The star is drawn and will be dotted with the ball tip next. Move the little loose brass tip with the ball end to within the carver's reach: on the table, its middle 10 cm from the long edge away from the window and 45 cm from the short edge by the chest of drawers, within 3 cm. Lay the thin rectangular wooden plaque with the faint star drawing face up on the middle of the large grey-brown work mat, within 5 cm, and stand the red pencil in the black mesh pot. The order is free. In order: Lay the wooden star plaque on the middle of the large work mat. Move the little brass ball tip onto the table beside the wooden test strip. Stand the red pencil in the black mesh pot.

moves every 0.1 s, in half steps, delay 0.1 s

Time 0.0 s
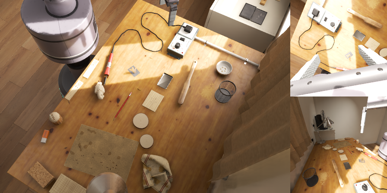C566 R526725447500600500527500404110e452639468

hold
R500506496500506500500
R498514487498514499500
R497522477497522498500
R496530472497530498496
R496536467498536496500
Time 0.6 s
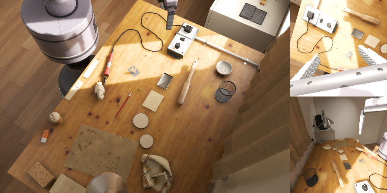C566 R526730443501600498511498401106e452640467

R494538466498536496500
R493536465497536498500
R494536466497536498497
R497536466495536497507
R495538465495536497500
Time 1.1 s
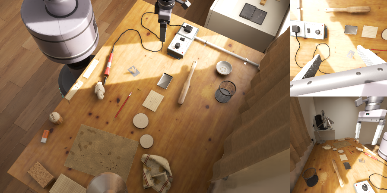C566 R525740434502600495475496403103e454642463

R493538465495536497500
R494536466495536497497
R494536466496536495507
R495536465498536496500
R494536466497536498500
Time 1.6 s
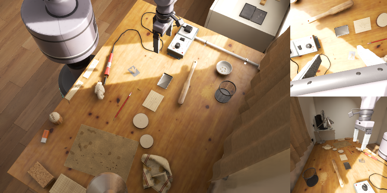C566 R523750424502600491443494418100e457646458

R494536466495536497500
R494536466495536497500
R493536465495536497500
R495538465495536497500
R495536465496536495503
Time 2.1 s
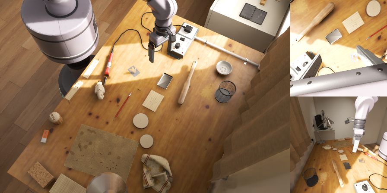C566 R521761415500599487418493443100e460651453

R494536466498536496500
R494536466497536498496
R494538466495536497500
R493538468495536497500
R492536467495536497506
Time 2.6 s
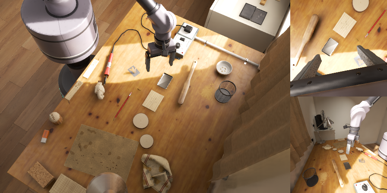C566 R520771405498599485403494475103e464659448

R494536466495536497500
R494538466495536497500
R494538466495536497500
R493538468498536496500
R493538468498534496500
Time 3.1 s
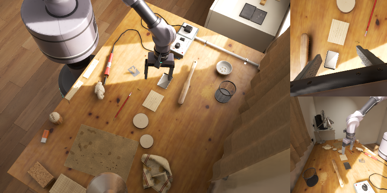C566 R518782396494598483401496511099e467668442

R495538469495534497500
R495540469495536497500
R494538471495536497500
R495536474495532497500
R495534476497524498500
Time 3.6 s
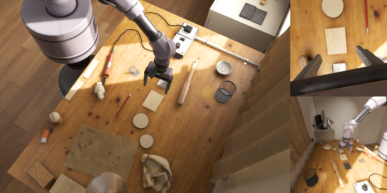C566 R516792388490598482410499543099e469679436

R496530479498514499500
R498522485498506499500
hold
hold
R501502498
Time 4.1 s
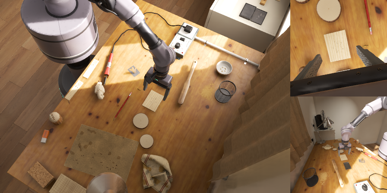C566 R516797385489598482413500549099e470684434

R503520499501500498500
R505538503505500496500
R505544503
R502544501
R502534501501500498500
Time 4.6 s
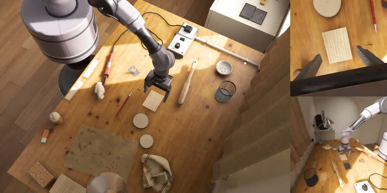C566 R517806385491598484413500549099e471691433

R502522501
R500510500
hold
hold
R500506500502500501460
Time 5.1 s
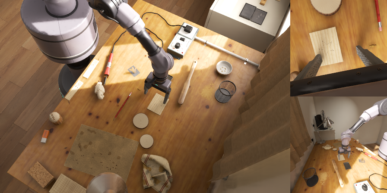C566 R517808385492598484413501549098e471692432

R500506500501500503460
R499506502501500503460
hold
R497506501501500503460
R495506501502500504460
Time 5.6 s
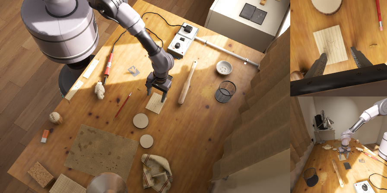C566 R517808385492598484413501550050e471692433

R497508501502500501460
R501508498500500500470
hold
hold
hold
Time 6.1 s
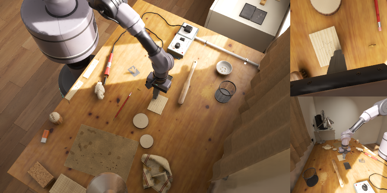C566 R517808385492599485413500550000e471693432

hold
R500492500500498500531
R502476497499498502540
R512464491496494502540
R523464485496492502540
R524478484496492502540
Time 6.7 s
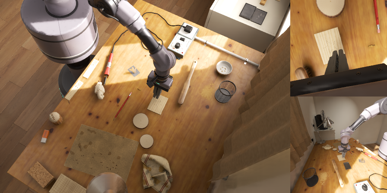C566 R519802383491598483411500546025e471691433

R520490486497494501540
R511498493497496501540
R505500496500498500534
R501500498500500500500
hold
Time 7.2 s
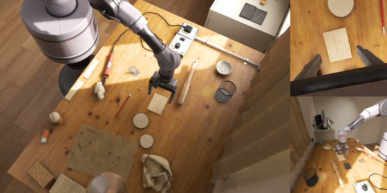C566 R522800381491598482410500543099e472693433

hold
R500514500503500499500
R501528498504498498500
R501534498504498498500
R502528501504500498500
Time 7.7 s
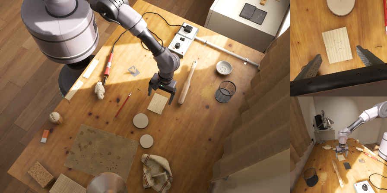C566 R522805381492598483409500542099e472698432

R499522502
R500516500
hold
hold
hold
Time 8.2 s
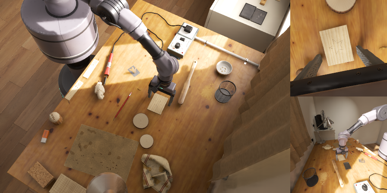C566 R522809382492598484410500543099e472700432

R500500500500500500460
R500500500500500500460
R500500500500500500460
hold
R500500500500500500460
R500500500500500500490
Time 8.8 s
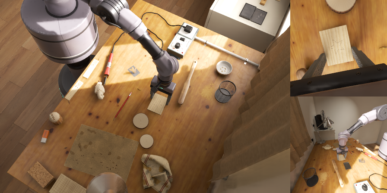C566 R522809381492598484410500543073e472700432

R500500500500500500490
R500500500500500500490
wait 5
R500490500
R500476500
R500466500
R500464500
R500478500
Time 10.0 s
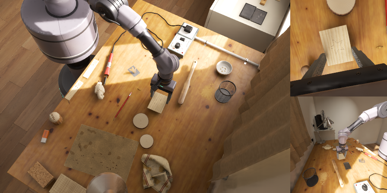C566 R522802381493598484410500543073e471695432

R500492500
hold
hold
R485484486500496500500
R469472470500490500500
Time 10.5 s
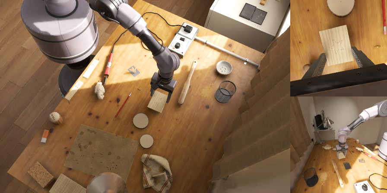C566 R521800380493598484409500541073e470693432

R445472451500484500500
R430480438500478500500
R421490430500476500500
R419496429499476502500
R420498427499476502500
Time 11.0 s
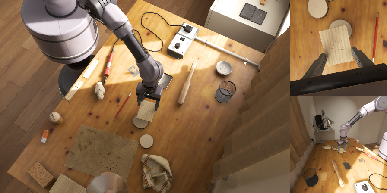C566 R502796363497599483402501522073e459683422

R420500427499476502500
R418500426499476502500
R420500427499476502500
R420500427500476500500
R419500429500476500500
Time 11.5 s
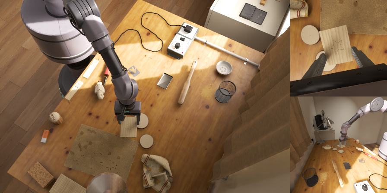C566 R480796343501599483400500498073e445684411

R419500429497476501500
R420500427497476501500
R422504431499476502500
R428508434500478500500
R440522444498488499500
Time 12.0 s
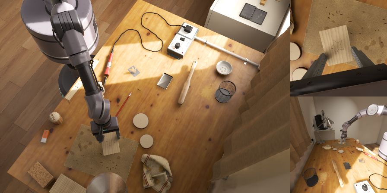C566 R459797324504599484403500476073e431694402

R456536457
R473542475497500501500
R487542487
R497534493
R501524498
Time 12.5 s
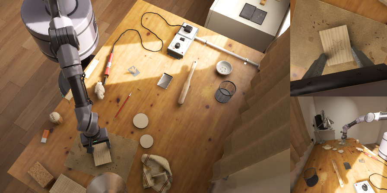C566 R452807318505599484403500474073e427709399

R502512501
R502504501
hold
hold
R500502500500500500518
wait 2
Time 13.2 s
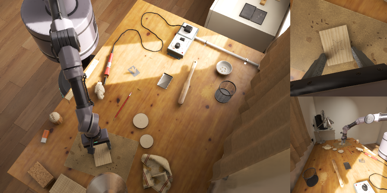C566 R452808318504598483403500474073e427710399

hold
hold
hold
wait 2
R502476501
R504452505500498500486
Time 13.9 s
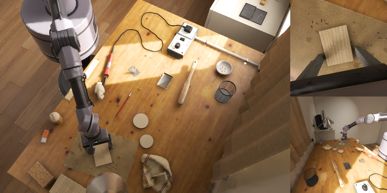C566 R452808318504598483403500474091e427708399

R515434523502490501500
R526430546505482503470
R538448569507476504500
R545474585507474504476
R550492592507474504500
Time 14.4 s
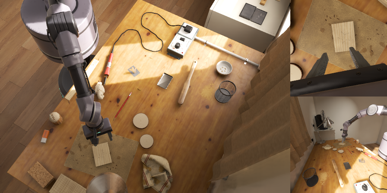C566 R459793329505599486408499460051e432684405

R553498594507474504490
R553500594507474504500
R553500594507474504500
R553500594507474504500
R552502593507474504500
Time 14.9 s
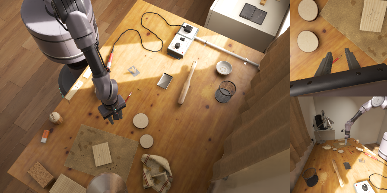C566 R473792355504599491421498439036e441671415

R552502593507474504500
R552502593507474504500
R552504593507474504500
R553506592508474502500
R549512585508474502500
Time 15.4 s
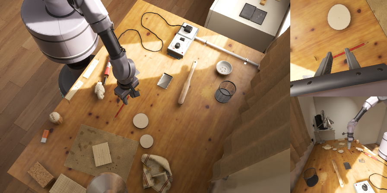C566 R487793380502600496438498422036e452666425

R543518577507478504500
R534520560505486503500
R524520542503492499500
R512512523503496499500
hold
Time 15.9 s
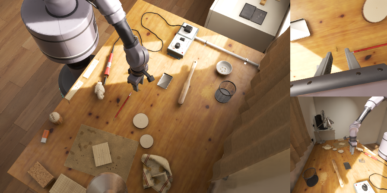C566 R496797397500600500450500414036e459668431

hold
hold
R501520498500498500500
R503540499500496500500
R502548501
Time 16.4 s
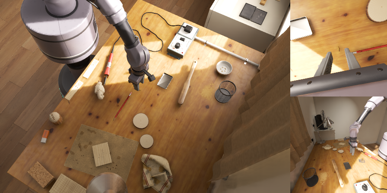C566 R496800397500600500451500413036e460671430

R500542500498498499500
R500532500
R500522500
R500510500
hold
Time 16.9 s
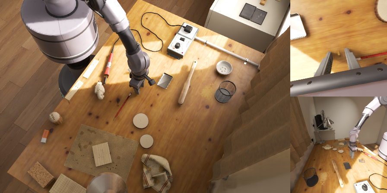C566 R496809397500600500452500412036e462677428

hold
R500500500500500500464
hold
hold
hold
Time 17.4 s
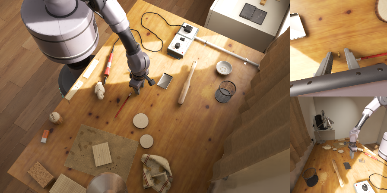C566 R496809397500600500452500412012e462677428

hold
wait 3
R500488500
R500476500
R499468502
R500464500
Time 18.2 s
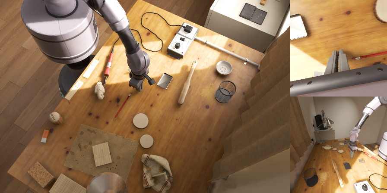C566 R496806397500600499452500412005e461673429

R500478500
R500494500
hold
R500500500
R498496499
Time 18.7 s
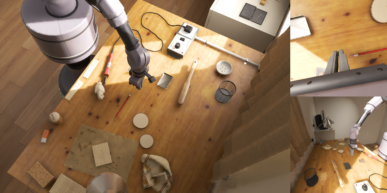C566 R496802397500600500452500412005e460671430

R490478497500504500500
R480458495500512500500
R456444488500522500500
R432444481502530501500
R415460475502534501500
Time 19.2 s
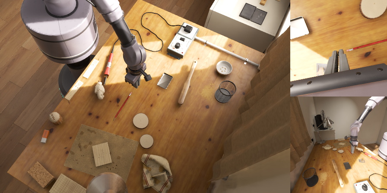C566 R489792395501600499442500419006e452660430

R404480473501536503500
R400494473501536503500
R398500472501536503500
R395500473501536503500
R397500474501534503500
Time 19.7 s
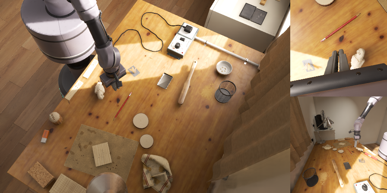C566 R463788387501600500418501443006e437654425

R398500472499534502500
R396502471499536502500
R396504471501536503500
R401510471501536503500
R414530477501534503500
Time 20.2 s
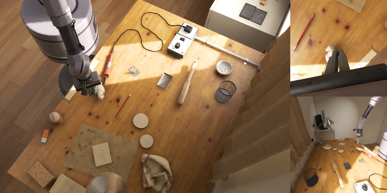C566 R435789380501600500404501473006e420653418

R430550481499528502500
R454560487498516503500
R476564493
R492558498
R498546499
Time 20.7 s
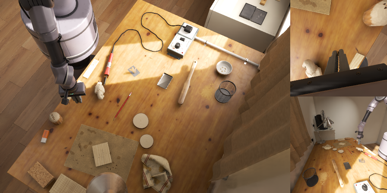C566 R422803376500600501401500489006e416664409

R500532500498500499500
R500522500
R500512500
hold
hold
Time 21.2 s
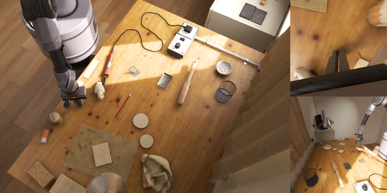C566 R422810376500600500401500489006e416668407

R500500500500500500520
hold
hold
hold
hold
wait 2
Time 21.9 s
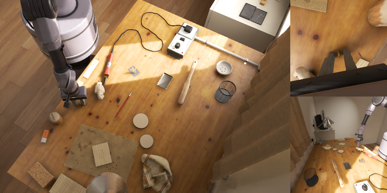C566 R422810376500600500401500489026e416668407

hold
R500478500
R503452499500502500504
R514430497500512500500
R530420492502524501508
R558434485502530501500
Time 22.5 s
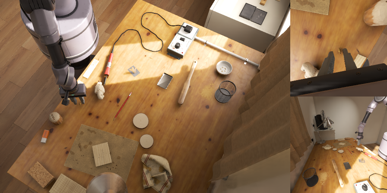C566 R424798375500600499400500495027e417658414

R582458476501534498500
R595482473501534498500
R600496473501534498500
R601506474501534498500
R599512475500534500505
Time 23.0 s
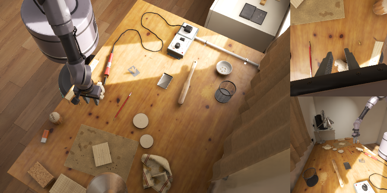C566 R447790369500600500404500527034e430661415

R590520477498532499500
R579528480499528497500
R561530483499520497497
R544526489499510497500
R524516495499504497500
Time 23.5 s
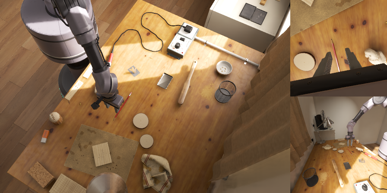C566 R468796364499600501413499550039e441673413

hold
hold
hold
hold
hold
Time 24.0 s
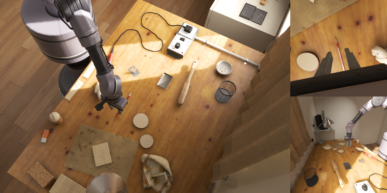C566 R470797363500600500414500551036e441674413

R500520500
R502540501500496500500
R503546499
R502544501
R499534502
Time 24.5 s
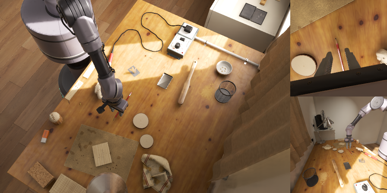C566 R470807364500600501413499549036e443681411

R500522500498498499500
R500510500
hold
hold
R500500500500500500464
hold
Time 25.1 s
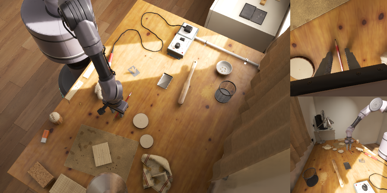C566 R470809364500600500412500548036e443683410

hold
hold
hold
hold
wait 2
R500488500
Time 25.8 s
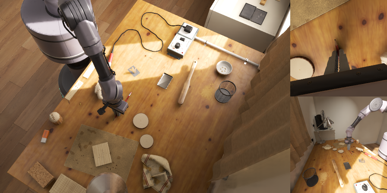C566 R470809364500600500412500548006e443683410

R500476500
R500466500
R500464500
R500478500
R500494500
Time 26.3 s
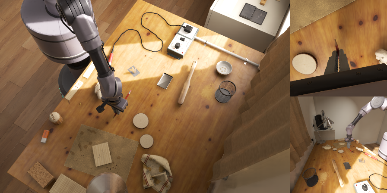C566 R470802364500600500412500548006e442677412

hold
R500500500
R502496501
R511478502500498500500
R523460504498492499500
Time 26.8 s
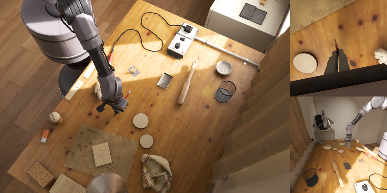C566 R471800364500600500412500548006e442676413

R540448507493482496500
R553444506486476492500
R561448506481472489500
R566454507479472488500
R568458508479472488500
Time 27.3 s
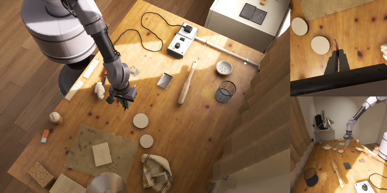C566 R485786365509599487404512526006e445664422

R570460507479472488500
R572464508479472488500
R574466509479472488500
R574466509478472487500
R576468510478474487500
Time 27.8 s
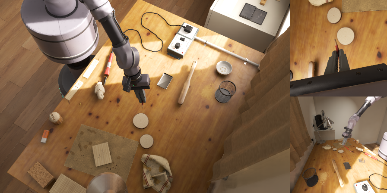C566 R505776368525593472403525496006e449658430

R577468511478474487500
R577470511478474487500
R579468512476474486500
R582468511475474487500
R582466511475474487500
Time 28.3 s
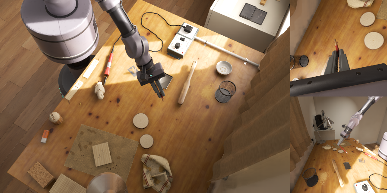C566 R529766371545580460412531464006e454657436

R582466514476476486500
R581466516474476485500
R584466515471476485500
R587466514471478485500
R587468514471480485500
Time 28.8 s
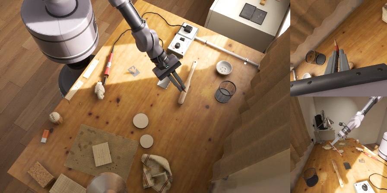C566 R549757374561565455425529440006e460660440

R586470516472480484500
R589470515472480484500
R589474515471480485500
R590478516470480484500
R590482516469482482500
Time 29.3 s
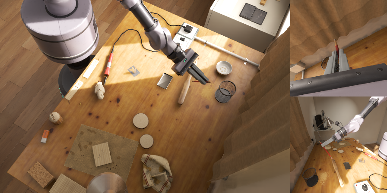C566 R576749379578541454443518420006e468670442

R590486516469484482500
R592488517469486482500
R592492517469486482500
R586496516472488484500
R577500515477490484500
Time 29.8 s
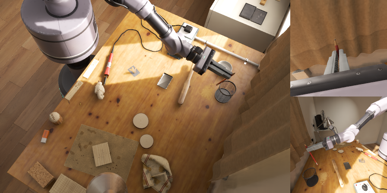C566 R599747384588519456454504411006e478692444

R562502513486492489500
R545506510
R521504503
hold
hold
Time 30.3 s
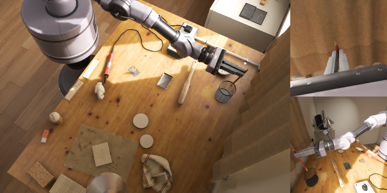C566 R609747386590512458458500409006e480710446

hold
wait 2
R500504500
R502514501e500516500
R502530501e501530498
R500544500e500544500
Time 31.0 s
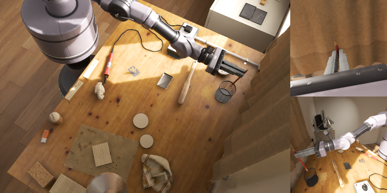C566 R609750386590512458458500409006e480713446

R501546498e498550499
R500550500e498550499
R500544500e500544500
R500538500e500540500
R500534500e500534500
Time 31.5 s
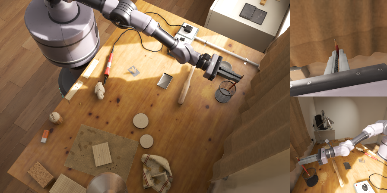C566 R609762386590512458458500409006e480726446

R500538500e500536500
R500542500e500540500
R500542500e500542500
R500536500e500536500
R500524500e501524498
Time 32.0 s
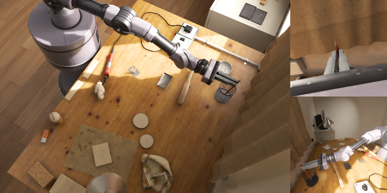C566 R609773386590512458458500409006e480737446

R500512500
R500504500
hold
hold
hold
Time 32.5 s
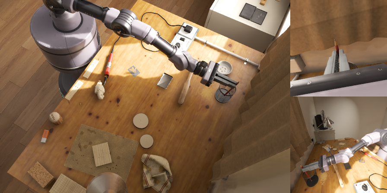C566 R609775386590512458458500409006e480738446

R500500500500500500534
hold
hold
hold
hold
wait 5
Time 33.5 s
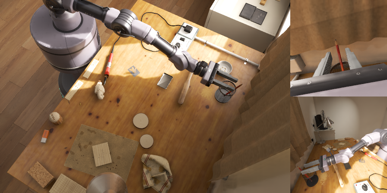C566 R609775386590512458458500409040e480738446

R497500501
R482498508
R462492517500500500528
R440482527
R426474535502500501540
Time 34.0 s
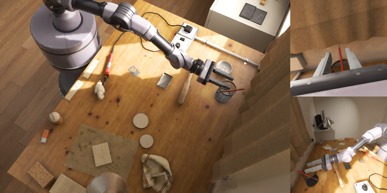C566 R601773389590512458458500409040e479722446

R426466535502500501540
R436464529500500500540
R452470523500500500540
R465478516499500502530
R483488509
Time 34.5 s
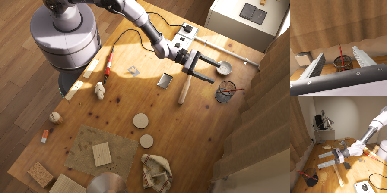C566 R585765397590512458458500409081e473700449

R496496502
R500500500
hold
hold
hold
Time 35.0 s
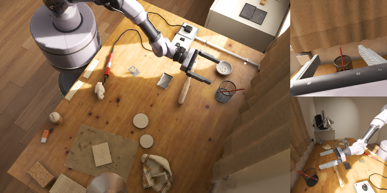C566 R584765397590512458458500409110e472699449

hold
hold
hold
hold
hold
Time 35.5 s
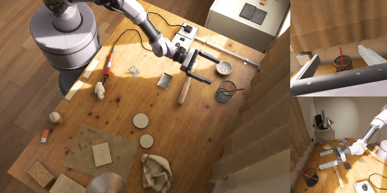C566 R584765397590512458458500409110e473699449

done
